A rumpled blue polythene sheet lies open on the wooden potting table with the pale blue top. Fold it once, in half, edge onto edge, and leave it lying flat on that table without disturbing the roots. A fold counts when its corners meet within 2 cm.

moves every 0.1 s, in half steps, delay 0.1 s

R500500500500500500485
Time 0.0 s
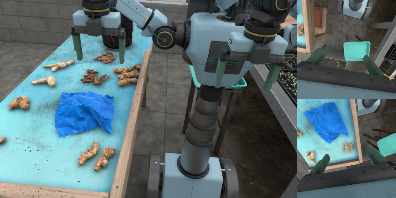C535 R469577398500600499600500492110e454537470 L562578369500600500600500490110e630537397

R493512507500490500500
R481530521500476500475
R472542529500468500500
R471544530500464500485
R471542530500464500500e472558526
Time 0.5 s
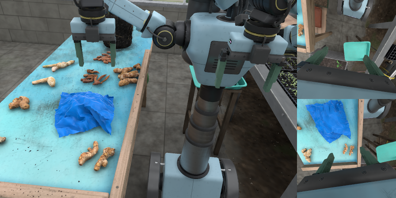C535 R465584403500600499599500510074e449545473 L562578369500600500600500490110e630537397

R471542530501464501485e482546531
R471542530501466501500e489536532
R471544530503466500485e495524535
R471542530501464499500e502508540
R474542530500464500484e507496543
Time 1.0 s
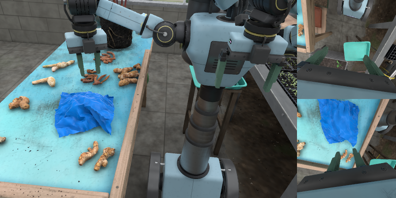C535 R457596411500600500590500544038e444557482 L562578369500600500600500490110e630537397

R472542532500466500500e509496541
R471544530501466501485
R471544530501464501500
R471544530500464500500
R478530523500474500500
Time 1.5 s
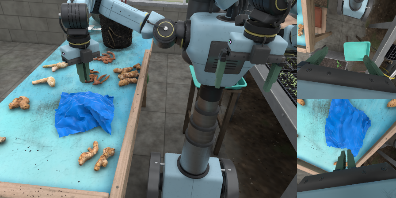C535 R449609419500600500570500571007e446557493 L562578369500600500600500490110e630537397

R491512511
hold
hold
hold
R500532500
R500562500
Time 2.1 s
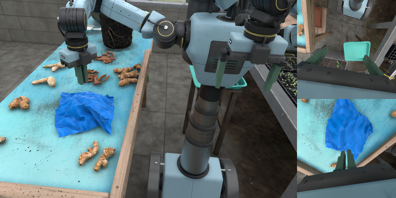C535 R447611421500600500564500577007e447556496 L562578369500600500600500490110e630537397

R500572500
R500572500
R500572500
R500572500
R499570501
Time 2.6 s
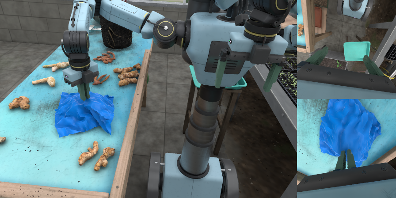C535 R447630421500600500564500577007e446559494 L562578369500600500600500490110e630537397

R500570503
R500558500
R500544500
R499530501
R500522500
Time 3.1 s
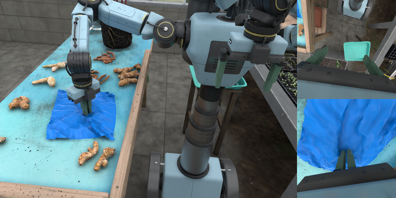C535 R447647421500600500564500577007e444563490 L562578369500600500600500490110e630537397

R500520500
R500520500
R500512500
hold
hold
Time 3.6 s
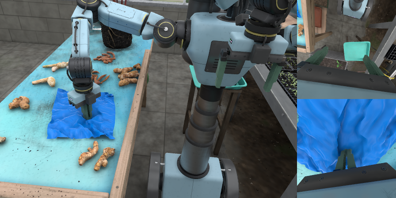C535 R447651421500600500564500577007e443564489 L563578369500600500600500490110e630537397

R500504500
R500500500500500500521
hold
hold
R500500500
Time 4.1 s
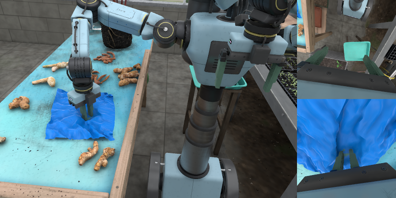C535 R447651421500600500564500577025e443564489 L562578369500600500600500490110e630537397

R500500500500500500521
hold
hold
hold
R500500500500500500520
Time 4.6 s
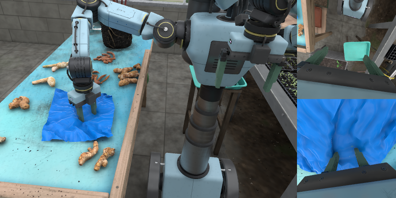C535 R447651421500600500564500577049e443564489 L562578369500600500600500490110e630537397

hold
hold
hold
R500500500500500500521
hold
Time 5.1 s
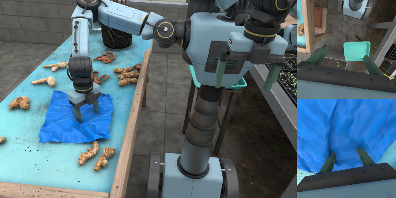C535 R447651421500600500564500577069e443564489 L562578369500600500600500490110e630537397

hold
hold
R500500500500500500520
hold
hold
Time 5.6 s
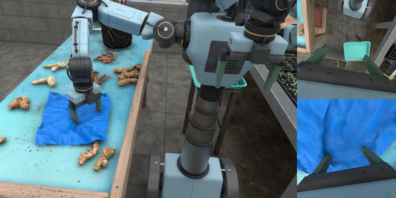C535 R447651421500600500564500577103e443564489 L562578369500600500600500490110e630537397

hold
hold
hold
hold
hold
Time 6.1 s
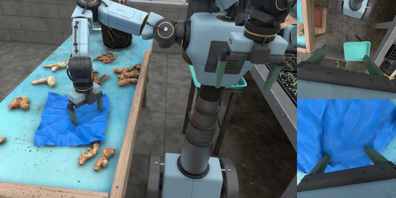C535 R447651421500600500564500577110e443564489 L562578369500600500600500490110e630537397

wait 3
R501502501
R511502509500504500500
R525500518500510500500
R530500521500512500500
R530500521500512500500
R529500522501512499500
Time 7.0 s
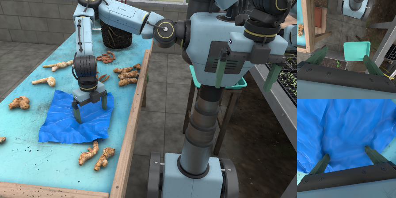C535 R452651424500600499569501573110e444562491 L562578369500600500600500490110e630537397

R529500522501514499500
R529500519500514500500
R528500518500510500500
R517500512500506500500
R505494506
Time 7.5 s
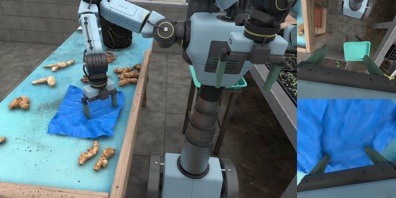C535 R459651430500600500577500564110e446558493 L562578369500600500600500490110e630537397

R500464500
R499432499500498500490
R494430500500488497487
R487446501497476494470
R480460499496470493500
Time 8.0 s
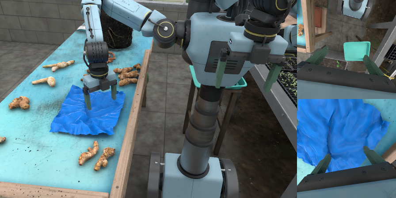C535 R460639430500600500575500566096e449553498 L563578369500600500600500490110e630537397

R477468499496466493479
R479470501497464491500
R479470501497464491479
R479470501496464493500
R479470501496464493478
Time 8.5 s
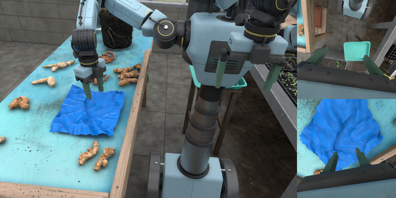C535 R454630431508600498550498587047e452553503 L562578369500600500600500490110e630537397

R479468501497464494500
R479468501496464493479
R480470502496464493500
R482472501496466493500
R489484500499480496500
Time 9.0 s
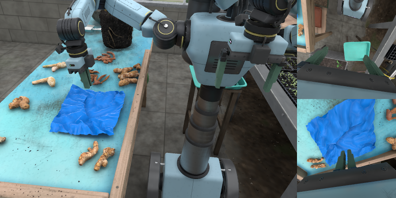C535 R448621431516599498517499598008e452555505 L562578369500600500600500490110e630537397

R497494500500494500500
R500500500
hold
hold
R500546500499500493500
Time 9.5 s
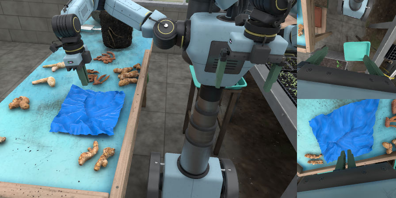C535 R447619431517599499508500600008e451556505 L562578369500600500600500490110e630537397

R501590501499500487500
R501596501499498487500
R501582501499498487500
R501566501499500490500
R500556500497502491500
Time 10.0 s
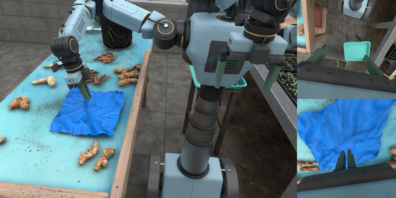C535 R447638431527596498507500600008e448561501 L562578369500600500600500490110e630537397

R499552499497500491500
R500548500500500492521
R500528500
R500508500
hold
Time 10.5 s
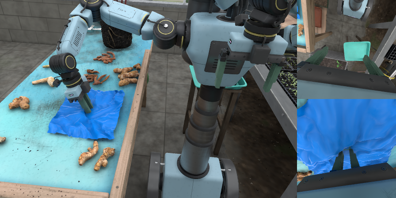C535 R447650431534594498508500600027e445565497 L562578369500600500600500490110e630537397

R500504500500500500520
hold
hold
hold
R500504500500500500521
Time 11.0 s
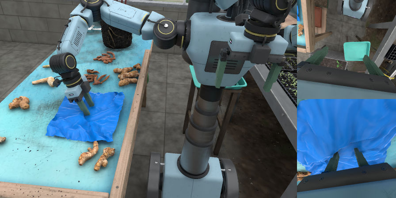C535 R447650431534594497507500600048e445565498 L562578369500600500600500490110e630537397

hold
hold
hold
R500504500503500500521
hold
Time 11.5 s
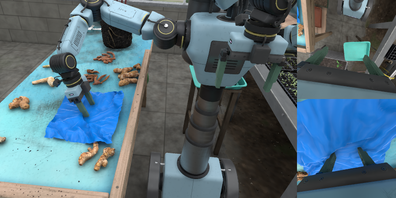C535 R447650431534594497507501600069e445565498 L562578369500600500600500490110e630537397

R500504500500500500500
hold
R500504500501500499521
hold
hold
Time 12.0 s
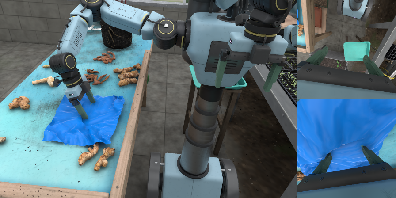C535 R447650431534594497507501600103e445565498 L562578369500600500600500490110e630537397

R500504500501500501500
hold
hold
hold
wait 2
R501498499
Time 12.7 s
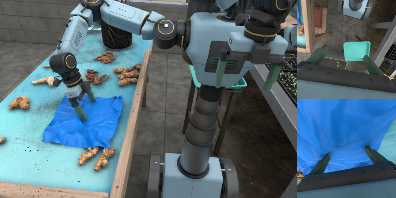C535 R447650431534594497507501600110e445565498 L562578369500600500600500490110e630537397

R500474494501500499497
R499448487501500499490
R498454466500500500490
R496476446500500500460
R492490433501500501460
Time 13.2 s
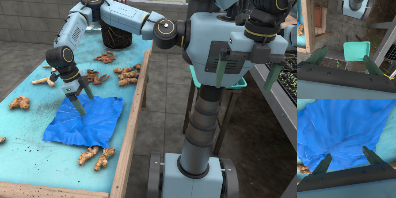C535 R447642426534594497507500600090e445565497 L563578369500600500600500490110e630537397

R492492430501500501460
R495492431500500500463
R497492432500500500460
R495498436500500500469
R495506445
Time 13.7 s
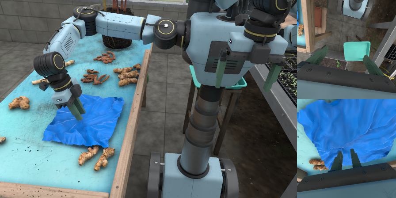C535 R445640407534594498507499600018e440576483 L562578369500600500600500490110e630537397

R497522465
R499538484
R499548496
R499548501500500500518
R500530511
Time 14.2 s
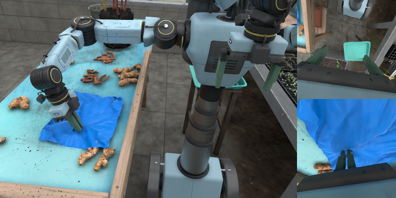C535 R445648400534594498507499600009e440583474 L562578369500600500600500490110e630537397

R502510517500500500525
R502506523
R502506523500500500520
R503506524
R504506521500500500521
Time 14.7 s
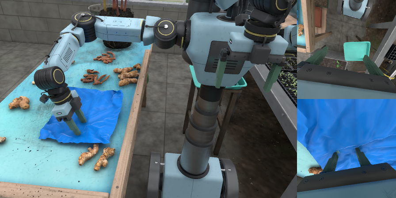C535 R445650405534594497507500600059e440581477 L562578369500600500600500490110e630537397

R502506523503500500500
R502506523503500500521
R503506524
R502506523501500499520
R502506526
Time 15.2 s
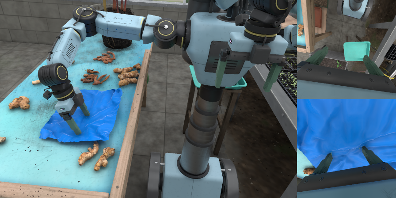C535 R445650411534594497508501600099e440576482 L562578369500600500600500490110e630537397

R504506521
R502506514
hold
hold
hold
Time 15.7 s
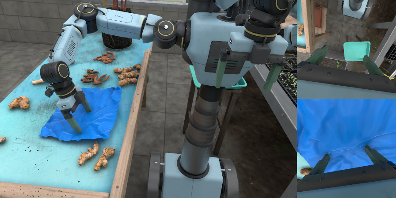C535 R446650414534594497508501600110e441574485 L562578369500600500600500490110e630537397

hold
hold
hold
hold
hold
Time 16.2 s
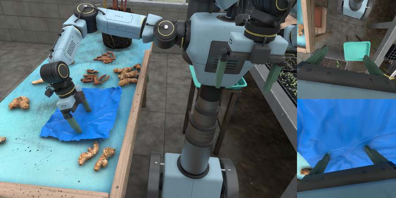C535 R446650414534594497508501600110e441574485 L562578369500600500600500490110e630537397

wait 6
R500480514503500497500
R501458527502500496500
R500464538499500493500e510478537
R503488547500500489500e510482534
R500510535499500490500
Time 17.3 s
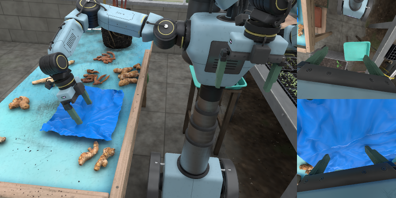C535 R446644420538592497508500600110e442570490 L563578369500600500600500490110e630537397

R498524518
R498530507500500497500
R500528503
R501518501
R504506504
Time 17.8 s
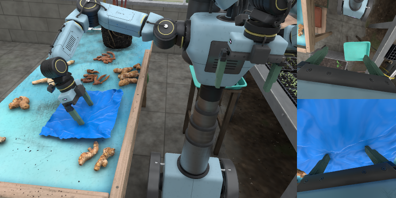C535 R446650424542591496508501600110e443569491 L562578369500600500600500490110e630537397

R512504519501500499500
R524504535502500496500
R533504538500500494500
R536504532500500494500
R539504521502500496500
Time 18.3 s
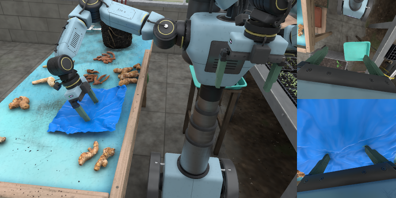C535 R451650430544590496508501600110e445566496 L563578369500600500600500490110e630537397

R543504511
R548504504502500496500
R550504500
R548504499
R550504497500500497500
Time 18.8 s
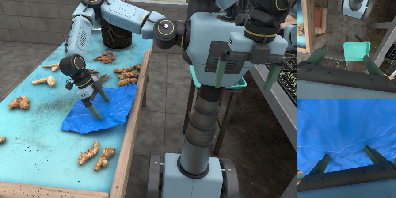C535 R463650432546588495508501600110e446563498 L562578369500600500600500490110e630537397

R550504497502500496500
R550506497
R550506497
R551504499502500496500
R551504499
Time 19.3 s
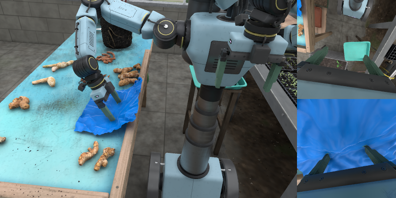C535 R475650431548588495509501600110e446563498 L562578369500600500600500490110e630537397

R547506497
R530506500
hold
hold
hold
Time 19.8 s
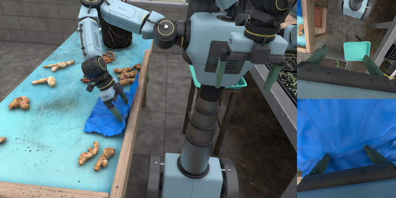C535 R483650431549587495509501600110e446563497 L562578369500600500600500490110e630537397

R504506502
hold
hold
hold
hold
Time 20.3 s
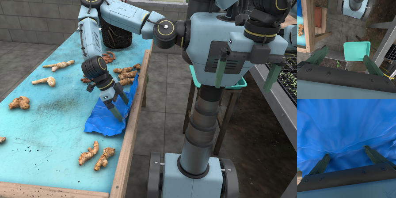C535 R483650431549587495509501600110e446563497 L562578369500600500600500490110e630537397

hold
hold
hold
hold
hold
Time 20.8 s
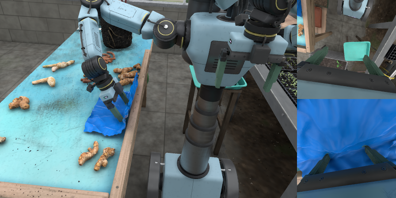C535 R483650431549587495509501600110e446563497 L562578369500600500600500490110e630537397

hold
hold
hold
hold
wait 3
R508504500
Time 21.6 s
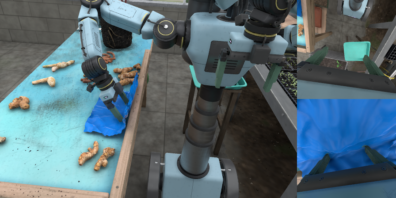C535 R483650431549587495509501600110e446563497 L562578369500600500600500490110e630537397

R511504500
R510504502
R504502502
R493488501
R483472502
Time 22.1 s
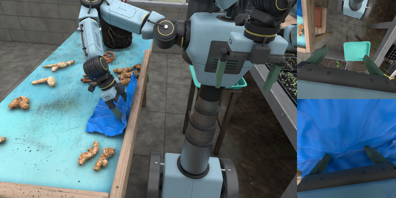C535 R484650431549587495509500600110e446563497 L562578369500600500600500490110e630537397

R477462502
R477462502
R477462502
R477464502
R479462501
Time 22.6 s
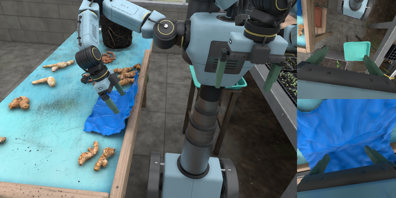C535 R477639432549587496509500600110e449560502 L562578369500600500600500490110e630537397

R479466501
R487480501
hold
R500498500
hold
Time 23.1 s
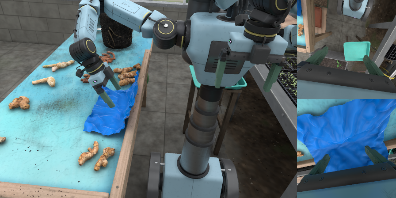C535 R474634432549587496509500600110e450559504 L562578369500600500600500490110e630537397

hold
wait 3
L483514514493512510500
L464528529487522518500
L458534534485526522500
L456534533485528522500
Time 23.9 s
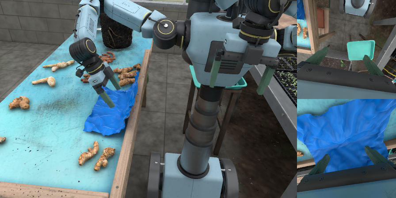C535 R474634432549587496508500600110e450559504 L558581372493600495598506482110e633538396

L459532533485528522500
L459530533484526521500
L458530534484526521500e509508495
L456530535485528522500e506510495
L458532534485528522500
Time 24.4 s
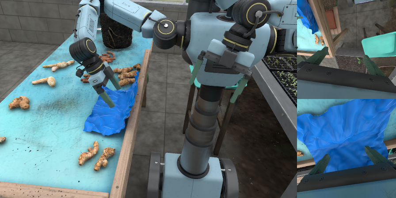C535 R474634432549587496508500600110e450559504 L546590381471594484587520455110e637541394

L461532534485526522500
L459530535485526522500
R500504500499500499500 L458530534485526522500
R507514499500500494500 L456530535487526521500
R514524498500500492500 L458530537485526519500
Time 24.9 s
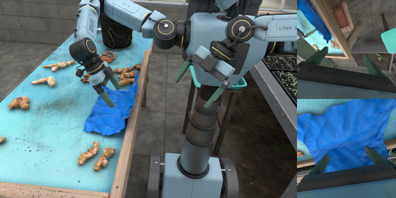C535 R474634432550587496508500600110e450559504 L535599390448583481568527431110e637546391

R516530499500500492500 L459530538484528521500
R516530499497500491500 L461528537485528522500
R518528499497500491500 L461528537485526522500e482536487
R517528498500500492500 L459530538485526522500e479542487
R516530499500500492500 L460528540485526522500
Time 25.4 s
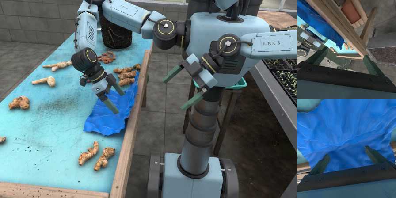C535 R479641431557582495508500600110e447562501 L523607400428568486542526413110e632554388

R516530499499500490500 L460528540485528522500
R518528499499500490500 L462528538485528522500
R516526499499500493500 L461528537485526522500
R510518499 L460526540484526524500
L462526541482526522500
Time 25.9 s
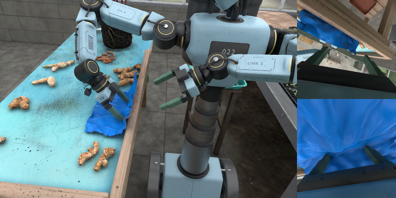C535 R483649431564577495508500600110e445567497 L512615411414551498513518403110e626572384

R501504501501500499500 L463528540484526521500
L462528536487526521500
L462524533488522519500
L464520526490516515500
L464516517494510508500
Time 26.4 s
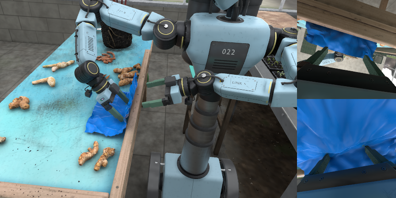C535 R484650431564576494508501600110e445567497 L501623421407534513487503401110e619591385

L464512509
L465508503
L463508502
L465510503
L465510503
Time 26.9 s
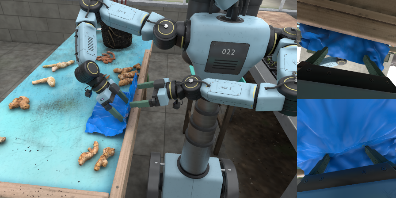C535 R484650431564576494508501600110e445567497 L491626424406531516483500402110e611596388

L466508502
L466508502
L480504502
hold
L500500497
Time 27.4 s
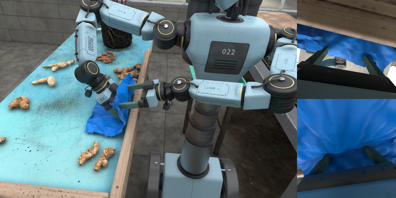C535 R484650431564576494508501600110e445567497 L482628425406531517483500402110e603596392

hold
hold
L500500500
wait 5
R480478502 L492504500
R460452504 L483508499
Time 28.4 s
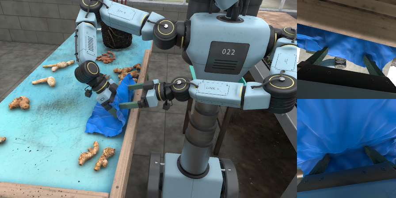C535 R484650431564576494508501600110e445567497 L483628424406531516483500401110e603597392

R450440505 L480508499
R452440504 L482508501
R453440503 L482508498
R452442504 L482508498
R452442504 L480508499
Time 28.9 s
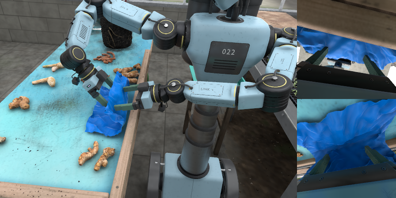C535 R471634432564577495508500600110e448563503 L478630424406531516483500401110e599597394

R455442504 L483508499
R460442502500500506500 L490506501
R467444500501500513500 L497502500
R477448502504500519500
R483450502503500524500
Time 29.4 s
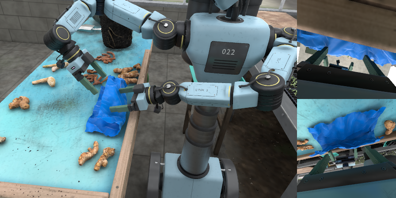C535 R460618433560580495508500600110e450560505 L474632424406531516483500401110e596598396

R484450501503500527500
R487454501502500526500e513472505
R493472501501500516500
R497492500
hold
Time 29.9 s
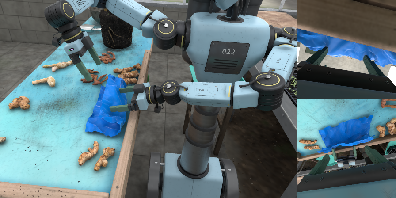C535 R456606433542591496509500600110e453554507 L474632424406531516483500401110e596598396

hold
hold
hold
R500500500
hold
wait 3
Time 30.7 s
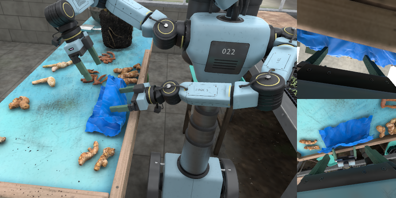C535 R456606433542591496509500600110e453554507 L474632424406531516483500401110e596598396

hold
hold
hold
hold
hold
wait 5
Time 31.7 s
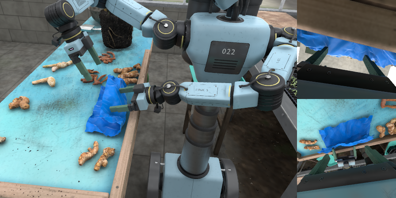C535 R456606433542591496509500600110e453554507 L474632424406531516483500401110e596598396

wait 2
R521526494501500507500
R543552487501500516500
R551560485501498518500
R549558485501500518500
R536554488501500516500
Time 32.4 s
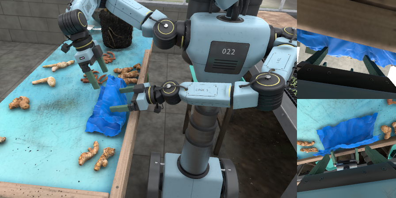C535 R463615431533594497508500600110e453554506 L474632424406531516483500401110e596598396

R521550494501500510500
R504546499
R489542502
R479538504500500503500
R476534506
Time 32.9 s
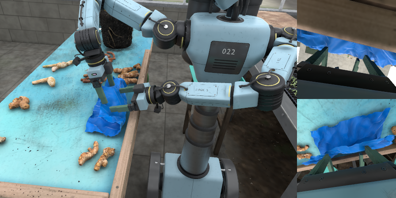C535 R467629430526597498508500600110e450555502 L474632424406531516483500401110e596598396

R483520505
L499500499e506512500
L499498499e506526503
Le508530503
hold
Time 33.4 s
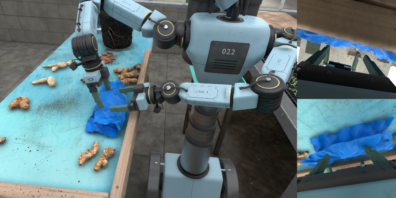C535 R464634430525597498508500600110e450555502 L474632424406531516483500401110e596600397

L500500500e505532506
R496508501500500503500 L521490496499498499500
R486524505 L558478489499498490500
R481536506501500504500 L583466483498498483500
R481538506500500506500 L588464483496500481500
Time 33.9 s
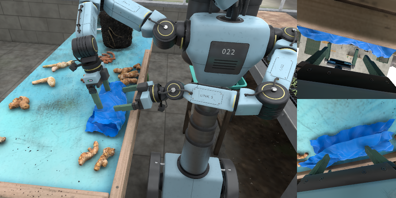C535 R462636431523597498508500600110e450556502 L480629423407535515484500401110e602605394

R486538505500500506500 L584464484495500480500
R490538504500500506500 L570464484496498479500
R493538504501500504500 L553466483497498473500
R494536503501500504500 L536468486495498469500
R494526503 L526468487495498466500
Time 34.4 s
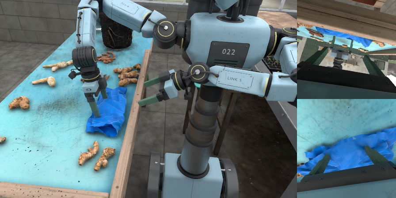C535 R459647432519598498508500600110e448557499 L501619418416553512485500401110e616583385

R497512503500500503500 L523468487495498466500
L523466487494498467500
L523464487495498469500
L523464487495498469500
L524464488494498467500
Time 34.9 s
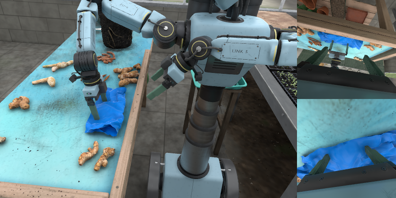C535 R458650432517599499508500600110e448558498 L508609415436576508487500401110e614561389

L520472492497498473500
Le493480510
L501498499
hold
hold
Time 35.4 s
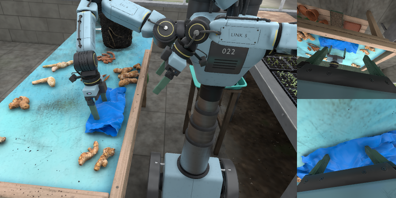C535 R458650432517599499508500600110e448558498 L512604413450587506488500401110e611554393

hold
R499502501
R498502507
R497500514
R497500517
R497500517
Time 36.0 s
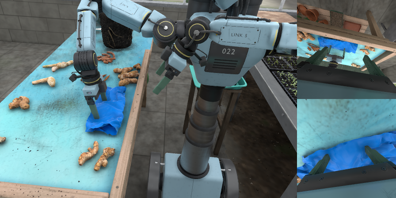C535 R458650434517599499508500600110e448557499 L512604413450587506488500401110e611554393

R495500515
R495500515
R495500510
R498500504
hold
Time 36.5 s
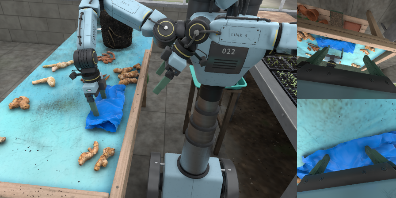C535 R457650438517599499508500600110e450555501 L512604413450587506488500401110e611554393

hold
R475500491
R450500481
R440500477
R441500478
R444500478
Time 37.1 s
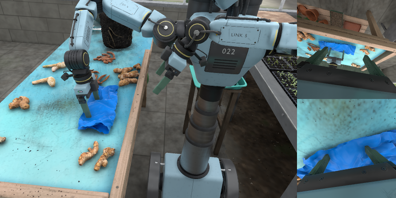C535 R448650435517598499508500600110e448558499 L512604413450587506488500401110e611554393

R447500478
R451502477
R454502474
R457500475
R460500477
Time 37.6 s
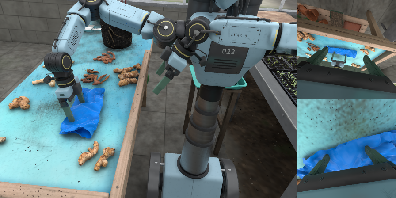C535 R434650428517598499508500600110e444564493 L512604413450587506488500401110e611554393

R476504486
R492506497
R498504507 L500500500
R497504514
R497504517
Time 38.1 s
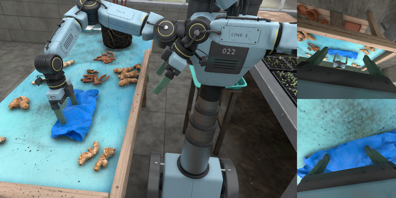C535 R428651425517598498508500600110e443567491 L512604413450587506488500401110e611554393

R497504520
R497504520
R498504518
R498504513
hold
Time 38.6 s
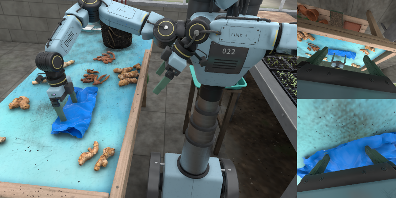C535 R427651430517599498508501600110e444564493 L512604413450587506488500401110e611554393

hold
R500476503501500501500
R501450501503500506500
R504436499503500509500
R504432499501500510500
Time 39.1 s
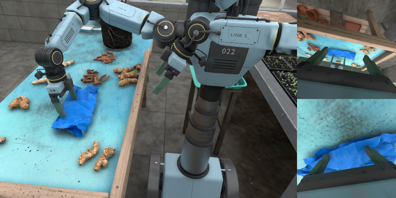C535 R427645430515599499508500600110e445562495 L511604413450587506488500401110e611554393

R504432499500500511500
R507432499501500513500
R507430499502500514500
R507434499501500513500
R504460499501500507500
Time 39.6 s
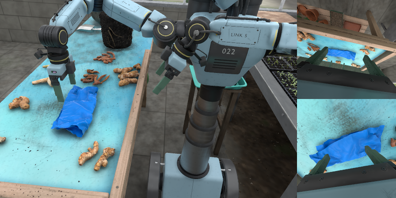C535 R428626430503600500508500600110e449555500 L512604413450587506488500401110e611554393

hold
hold
hold
hold
hold
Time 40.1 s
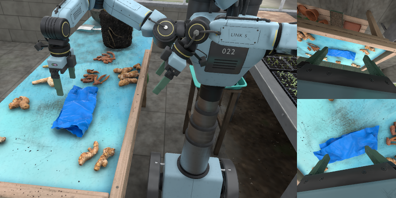C535 R429621430500600500508500600110e450553500 L511604413450587506488500401110e611554393

hold
hold
hold
R500502494500500500484
R497510470500500497500
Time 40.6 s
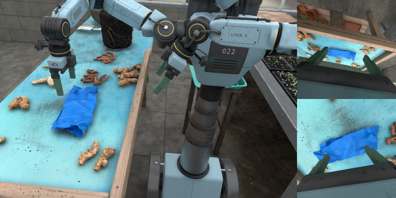C535 R429621430500600500508500600110e450553500 L512604413450587506488500401110e611554393

R493518443499500496476
R491524429499500496500
R492524428500500494483
R494522429500500494500
R492522430499500496483
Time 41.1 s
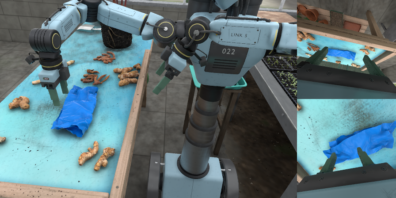C535 R427626414505600500508499600063e443564488 L512604413450587506488500401110e611554393

R491524429499500496500
R492522433499500496500
R497514459
hold
hold
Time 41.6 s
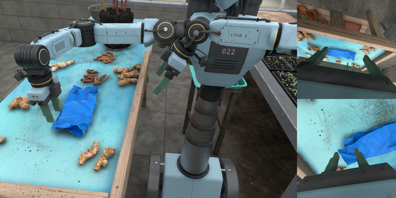C535 R426631398509600500508500600048e440585471 L511604413450587506488500401110e611554393

hold
hold
R501518501
R503534503500500503500
R499542501
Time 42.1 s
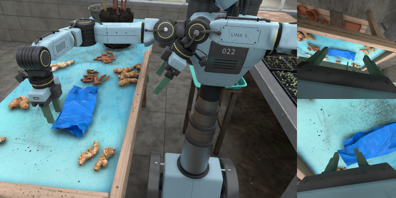C535 R426635399507600499508500600048e440584472 L512604413450587506488500401110e611554393

R493542501
R490542501
R490538501
R493534501
R496530498
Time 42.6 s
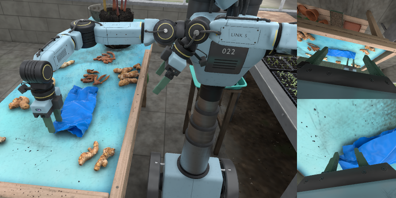C535 R424645399507600499508500600048e440585472 L512604413450587506488500401110e611554393

R496528498
R496526501500500500492
R498516504
R501504507500500500490
R501502510
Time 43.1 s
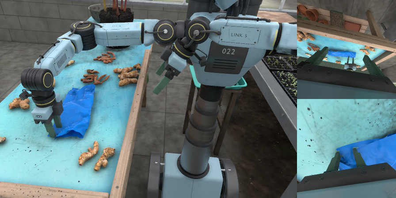C535 R424651399507600499508500600034e440587471 L512604413450587506488500401110e611554393

R500502508500500500492
R500502508
R500502508500500500492
R501502510
R503502509
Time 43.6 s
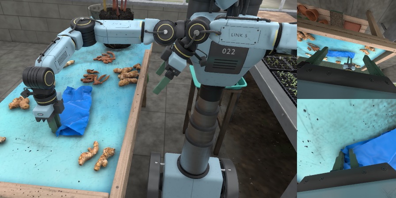C535 R424651402507600499508500600017e440583474 L512604413450587506488500401110e611554393

hold
R499498501
R500480500
R501458499500500500514
R504440499
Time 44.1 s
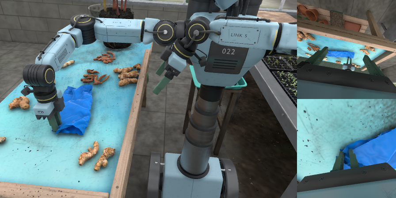C535 R424648403507600499508500600020e440582474 L511604413450587506488500401110e611554393

R504428499500500500518
R504424499
R504430499
R503458500
hold
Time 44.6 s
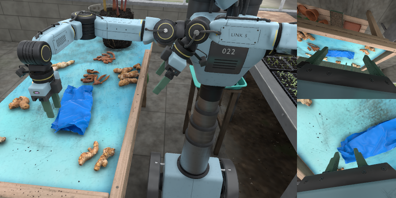C535 R425629403507600499509500600045e440578476 L512604413450587506488500401110e611554393

R500500500
hold
hold
hold
hold
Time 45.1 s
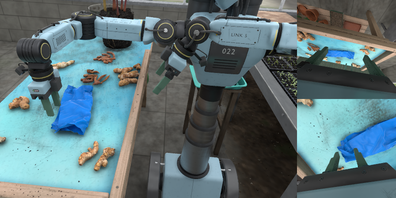C535 R425629403507600499508500600045e440578475 L512604413450587506488500401110e611554393

R500506494500484500497
R500512492500468500494
R499514490500462500500
R499514490499462501492
R500514489499462501500
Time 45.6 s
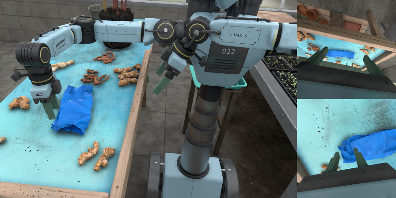C535 R425631401507600501485500599045e440582473 L512604413450587506488500401110e611554393

R500514489501462501500
R500514489501464501494
R499516490499464501494
R500518492499466501500
R499520493500470500500
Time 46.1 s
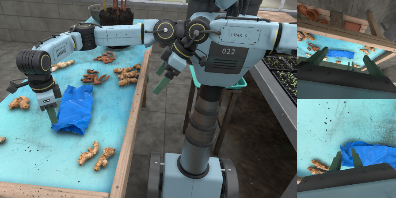C535 R425635398505600502452500588031e440588469 L512604413450587506488500401110e611554393

R500528494500482500500
R500538497
R500542500
R499540501500500500500
R500542500
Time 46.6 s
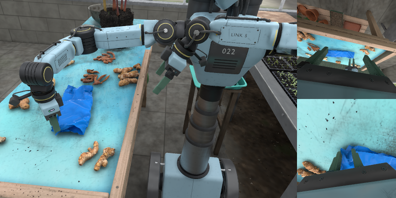C535 R425645397504600503442500582031e440591468 L512604413450587506488500401110e611554393

R500540500
R500524500
hold
R500504500
R500502500500500500493
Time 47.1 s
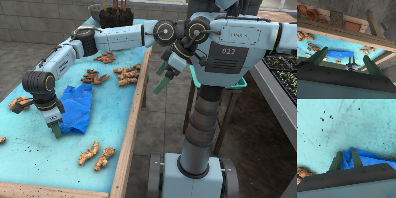C535 R425651397504600503442500582031e440593468 L512604413450587506488500401110e611554393

hold
hold
hold
R500502500500500500493
hold
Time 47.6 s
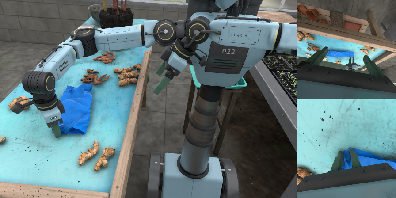C535 R425651397504600503442500582018e440593468 L512604413450587506488500401110e611554393

hold
hold
R500502500500500500493
hold
hold
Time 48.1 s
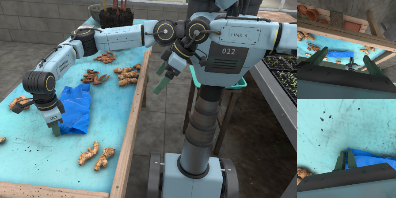C535 R425651397504600503442500582010e440593468 L512604413450587506488500401110e611554393

hold
R500502500499500499496
hold
R501502499500500500500
hold
R501498499
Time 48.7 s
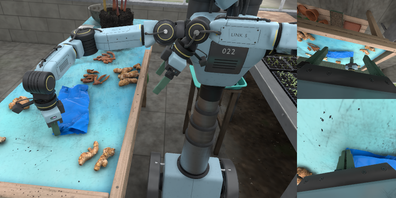C535 R425651397504600503442500582003e440592468 L512604413450587506488500401110e611554393

R500484500
R500470500500500500516
R500470500
R500476500500500500523
R499478499
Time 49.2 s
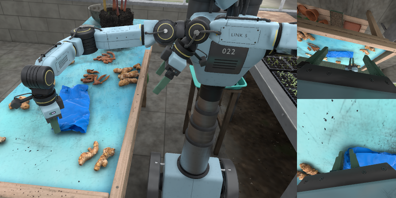C535 R425646397504600503442500582026e440591468 L512604413450587506488500401110e611554393

R500474500500500500507
R500462500
R500448500500500500505
R500442500
R500444500
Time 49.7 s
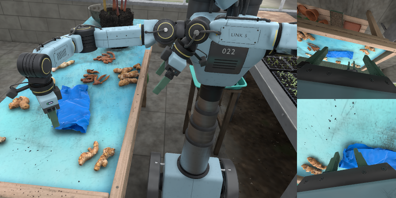C535 R425635397504600503442500582045e440590468 L512604413450587506488500401110e611554393

R500466500
hold
hold
R500500500
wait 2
R499506501500484500495
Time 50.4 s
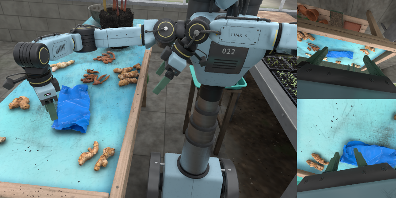C535 R425629397504600503442500582045e440589467 L512604413450587506488500401110e611554393

R498514504500468500489
R498516507500462500500
R497514508500462500495
R496514507500462500500
R497514506499462501494
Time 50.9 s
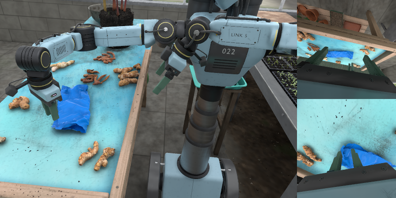C535 R424632399503600504420500561029e440588468 L512604413450587506488500401110e611554393

R498516507497464500500
R498516507499464499497
R497518506500470500500
R498524504500478500500
R500530503500488500500
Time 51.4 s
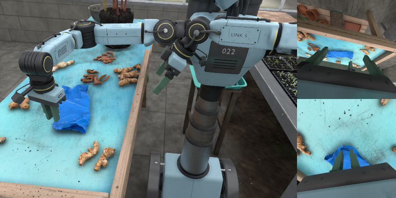C535 R424637400501600503405500532020e440586471 L512604413450587506488500401110e611554393

R500536500
R500538500
R500538500
R500538500
R500538500500500500494
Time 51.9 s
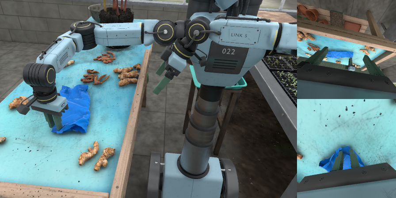C535 R424647400501600504404500529020e440587471 L512604413450587506488500401110e611554393

R501522499
R504508499500500500491
R507504499
R507502499500500500497
R507502499
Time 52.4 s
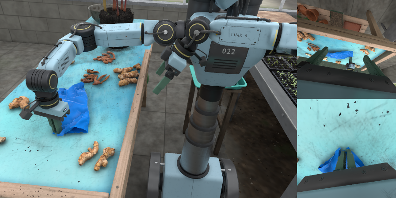C535 R425651400501600503404500529000e440588471 L512604413450587506488500401110e611554393

R506502497500500500506
hold
R501498499
R501482499
R501466499500500500514
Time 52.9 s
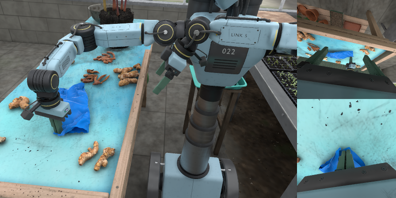C535 R426650400501600504404500529002e440588471 L512604413450587506488500401110e611554393

R500468500
R500478500500500500514
R500480500
R500476500500502500508
R500464500500514500500
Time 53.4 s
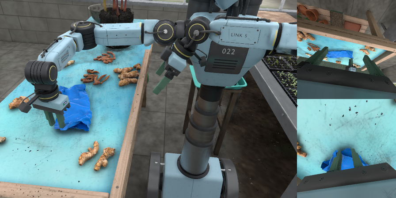C535 R426643399501600503404500529036e440587471 L511604413450587506488500401110e611554393

R500448500500528500507
R500440500500534500500
R500444500500532500500
R500466500500520500500
R500490500
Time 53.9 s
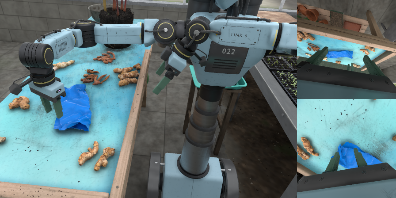C535 R426629400502600503415500552045e440585471 L512604413450587506488500401110e611554393

hold
hold
hold
hold
hold
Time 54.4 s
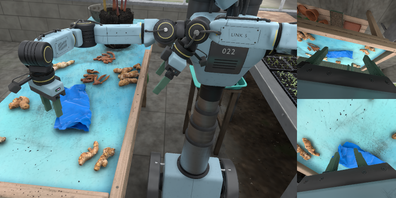C535 R426629400502600503415500553045e440586470 L512604413450587506488500401110e611554393

hold
hold
hold
hold
hold
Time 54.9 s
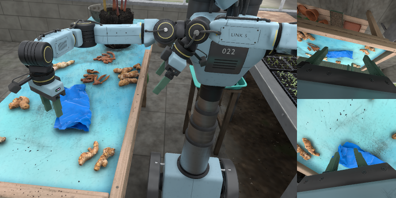C535 R426629400502600503415500553045e440586470 L512604413450587506488500401110e611554393

R508504503500516500500
R518506508500532500500
R521506511500538500500
R521508511500538500497
R520508509501538499500
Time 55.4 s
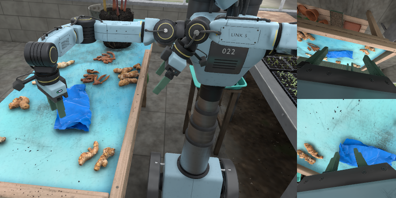C535 R429630401502600502429500571043e440582473 L512604413450587506488500401110e611554393

R520508509501536499500
R522508509501536499500
R521508511500538500500
R520508509500538500500
R520508509500536500500e502486511
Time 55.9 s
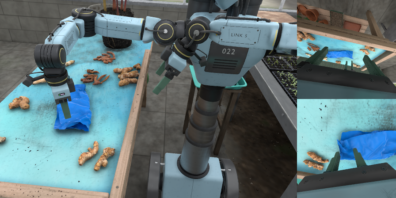C535 R435632404504600502459500591042e440576477 L512604413450587506488500401110e611554393

R518514508499532499500e501494510
R514522506500526497500e501494507
R503532503501514499500
R494544500
R489544497
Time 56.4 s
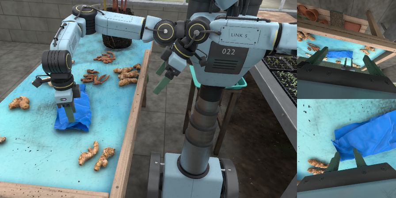C535 R438639405505600501481500598042e440574479 L512604413450587506488500401110e611554393

R487540498
R487532498499500501500
R492526500
R494524500
R496522498
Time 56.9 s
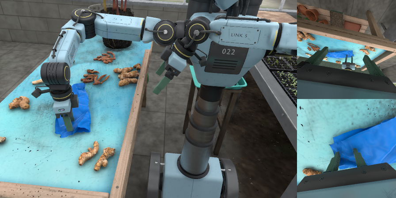C535 R435648405505600501481500598042e440577477 L512604413450587506488500401110e611554393

R496514498500500500497
R499502499500500500496
R503474500
R503448500
R493434496
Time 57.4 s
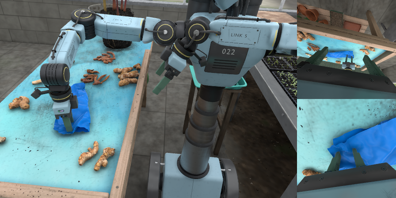C535 R435647405505600501481500598037e440578477 L511604413450587506488500401110e611554393

R482434490
R475434482
R472438482500500500503
R481460488
hold
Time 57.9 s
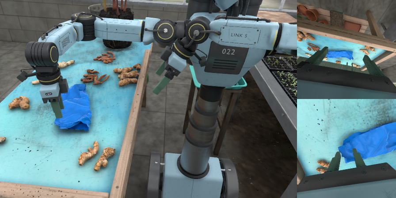C535 R429629401505600500481500598041e440580475 L512604413450587506488500401110e611554393

hold
hold
hold
hold
R500506500500484500500
R500510500499468501500
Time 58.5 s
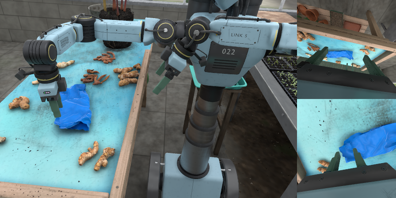C535 R429629401505600501479500598040e440581474 L512604413450587506488500401110e611554393

R500512497499462501500
R500512497500462503500
R500512497498462504500
R500512497497462503497
R500512497499462501500
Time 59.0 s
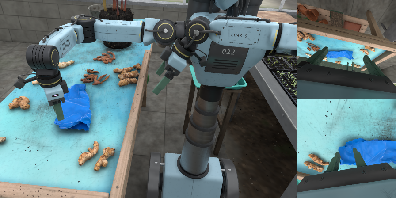C535 R429632400502600501446500584039e440581474 L512604413450587506488500401110e611554393

R501514499499464501500
R500520500499470501500
R499526499499478501500
R499536499499488501500
R500546500
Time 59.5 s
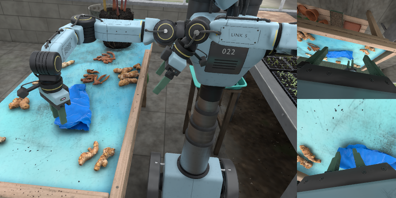C535 R429638400500600500425500566037e440581474 L512604413450587506488500401110e611554393

R500550500
R500546500500500500500
R499536501
R500522500
R501516501
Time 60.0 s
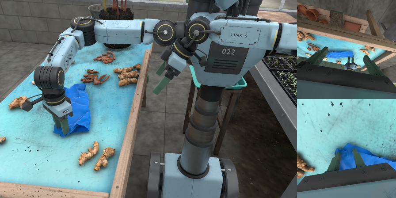C535 R429650400500600500424500565037e440583474 L512604413450587506488500401110e611554393

R500514500
R500510500
hold
R500508500500500500493
hold
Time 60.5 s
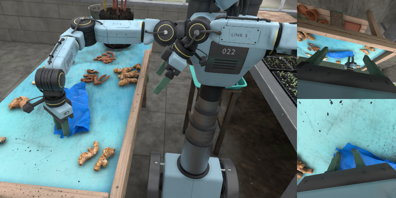C535 R429651400500600499424501565031e440584473 L512604413450587506488500401110e611554393

hold
hold
R500508500503500500492
hold
hold
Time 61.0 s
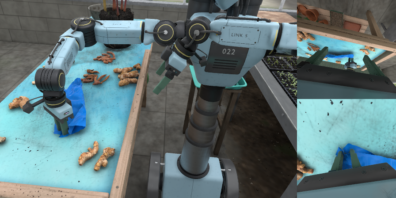C535 R429651400500600500424500565023e440584473 L512604413450587506488500401110e611554393

R499508501500500500500
R499508501500500500492
hold
hold
hold
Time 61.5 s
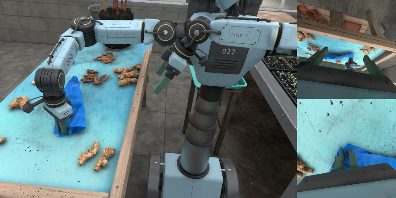C535 R429651400500600499424500565015e440584473 L512604413450587506488500401110e611554393

R501508501501500501494
hold
R500508503501500499497
hold
hold
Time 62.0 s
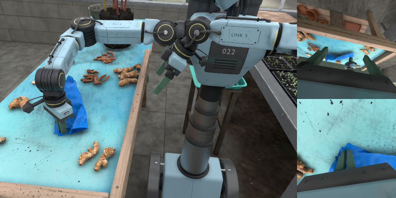C535 R429651400500600499424500566005e440584473 L512604413450587506488500401110e611554393

hold
hold
hold
hold
R499508501501500501495
hold
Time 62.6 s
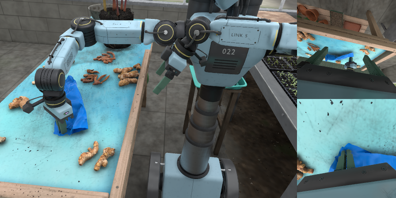C535 R429651400500600499424501566004e440584473 L512604413450587506488500401110e611554393

hold
hold
hold
hold
hold
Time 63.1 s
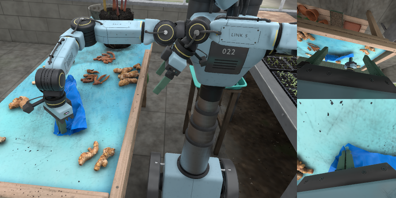C535 R429651400500600499424500565002e440584473 L512604413450587506488500401110e611554393

hold
hold
hold
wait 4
R500496503
R500484503
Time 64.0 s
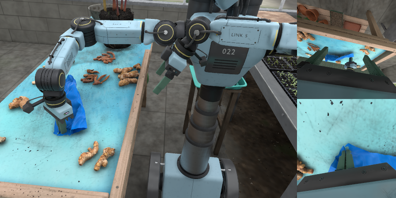C535 R429651400500600500424500565002e440584473 L512604413450587506488500401110e611554393

R500474500
R501472499500500500510
R500478500500500500509
R499484499499500499517
R499486499
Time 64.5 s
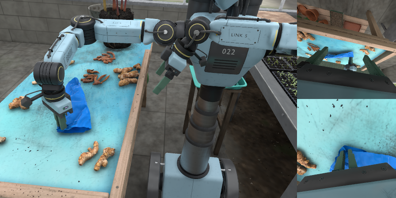C535 R429645400500600500424500565011e440582474 L512604413450587506488500401110e611554393

R500488500500500500517
R500488500
R499484501500502500505
R497478506500512500500
R495472510500522500505
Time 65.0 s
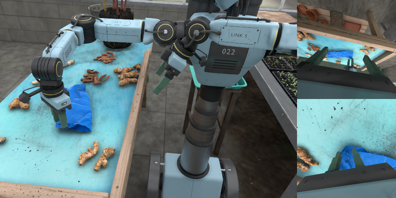C535 R429641400500600499426500567035e440581474 L512604413450587506488500401110e611554393

R494466511500528500500
R491464511500528500505
R493466510500528500500
R494466511500528500505
R493466512501528499500
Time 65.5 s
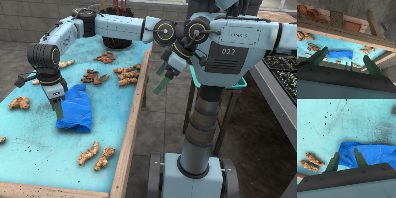C535 R427632403500600499446500584050e440576477 L512604413450587506488500401110e611554393

R493468512501526499500
R496480507500516500500
hold
hold
hold
R514502495500512500507
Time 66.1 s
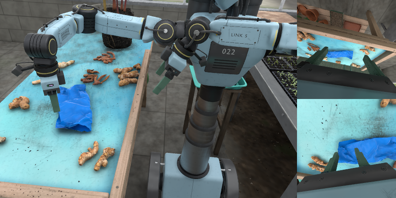C535 R426626405500600500459500591050e440573479 L512604413450587506488500401110e611554393

R530504488501522501513
R536504486501524501500
R534504487500526500507
R534504487500526500500
R533504488500530500500
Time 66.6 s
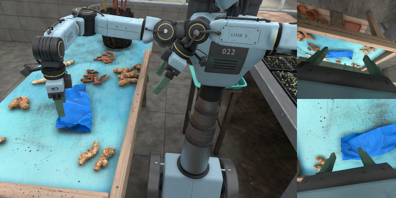C535 R433627403500600500476500597070e440576477 L512604413450587506488500401110e611554393

R520504492500558500500
R507502496500588500500
R500500500500600500500
R499500501500602500500
R500500500500602500500
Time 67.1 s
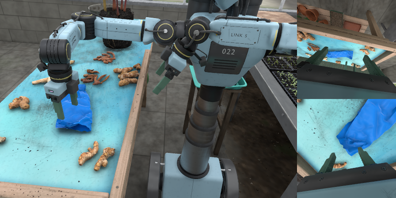C535 R437628401500600500539500592070e440579475 L512604413450587506488500401110e611554393

R500500500500604500500
R500500500499604501500
R500504500499596501500
R501528501500558500500
R500550500501520499503
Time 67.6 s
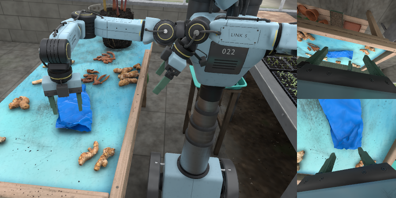C535 R437628401500600500598500521070e440578476 L512604413450587506488500401110e611554393

R500554500
R499550501500498500504
R499540501
R500534500500500500505
R499532499
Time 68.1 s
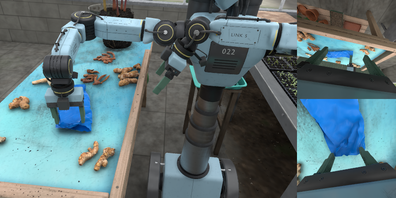C535 R437641401500600500599500513077e440579475 L512604413450587506488500401110e611554393

R500530500500500500503
R500528500
R499526501
R499520501
R500514500
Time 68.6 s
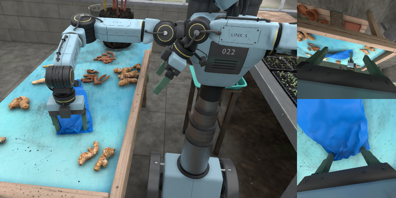C535 R437649401500600500599500512085e440581475 L512604413450587506488500401110e611554393

hold
R501500499
R501478499
R500454500
R500444500
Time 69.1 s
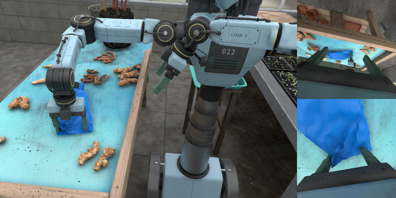C535 R437649401500600500599499513085e440581474 L511604413450587506488500401110e611554393

R500444500
R499444499
R499444499
R500446500
R500450500
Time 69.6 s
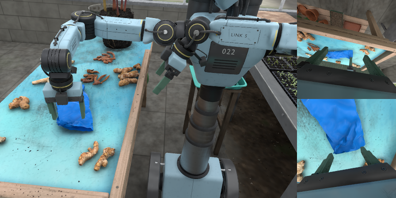C535 R437633401500600500599500513085e440578476 L512604413450587506488500401110e611554393

R500470500500500500500
R500490500
hold
hold
hold
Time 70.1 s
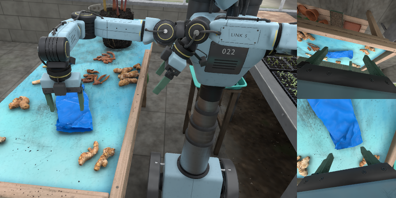C535 R437626401500600500599500513085e440578475 L512604413450587506488500401110e611554393

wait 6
R499496501500500500506
R491468505
R485438511500500500509
R481426515
R481432515
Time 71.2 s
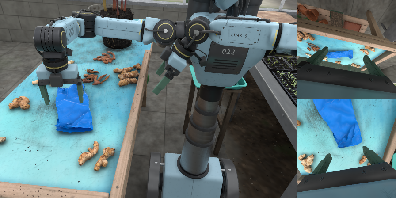C535 R435617403500600500599500513098e440577476 L512604413450587506488500401110e611554393

R488460508
R496488501
Re503490503
Re504470510
Re504460507
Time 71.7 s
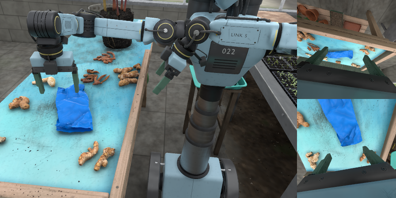C535 R433610404500600500599500512098e440578475 L511604413450587506488500401110e611554393

Re507454510
Re509446513
Re511446509
Re514442506
Re517442503
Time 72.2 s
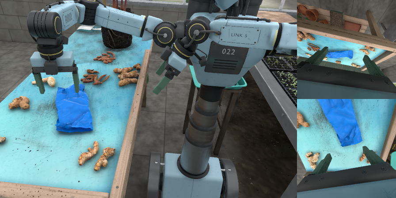C535 R433610404500600500599500513098e442565478 L512604413450587506488500401110e611554393

R499490501500500500506e518446502
R490462507e515460505
R483436511500500500507e512470507
R481426515e511474506
R483434514e511476503
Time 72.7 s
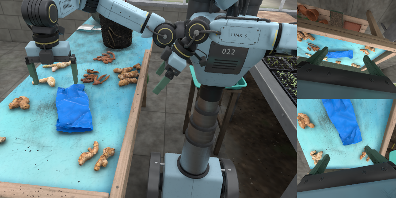C535 R430600406500600500599500513110e446552478 L511604413450587506488500401110e611554393

R490464507
R497492503500500500500
hold
R500500500
hold
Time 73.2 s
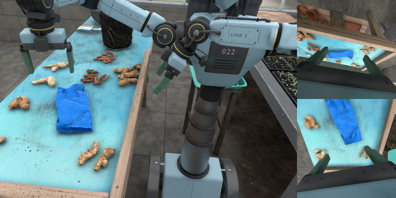C535 R428594408500600500599500513110e447549479 L511604413450587506488500401110e611554393

hold
hold
hold
hold
hold
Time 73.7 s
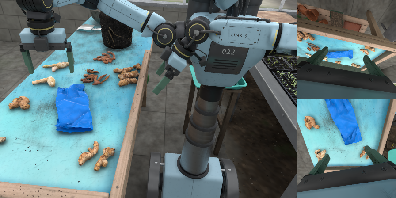C535 R428594408500600500599500513110e448549479 L512604413450587506488500401110e611554393

hold
hold
hold
hold
hold
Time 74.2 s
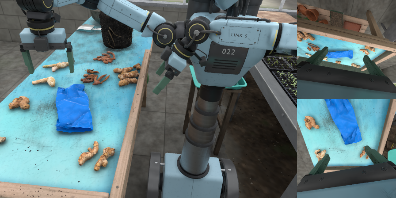C535 R428594408500600500599500513110e448549479 L512604413450587506488500401110e611554393

done
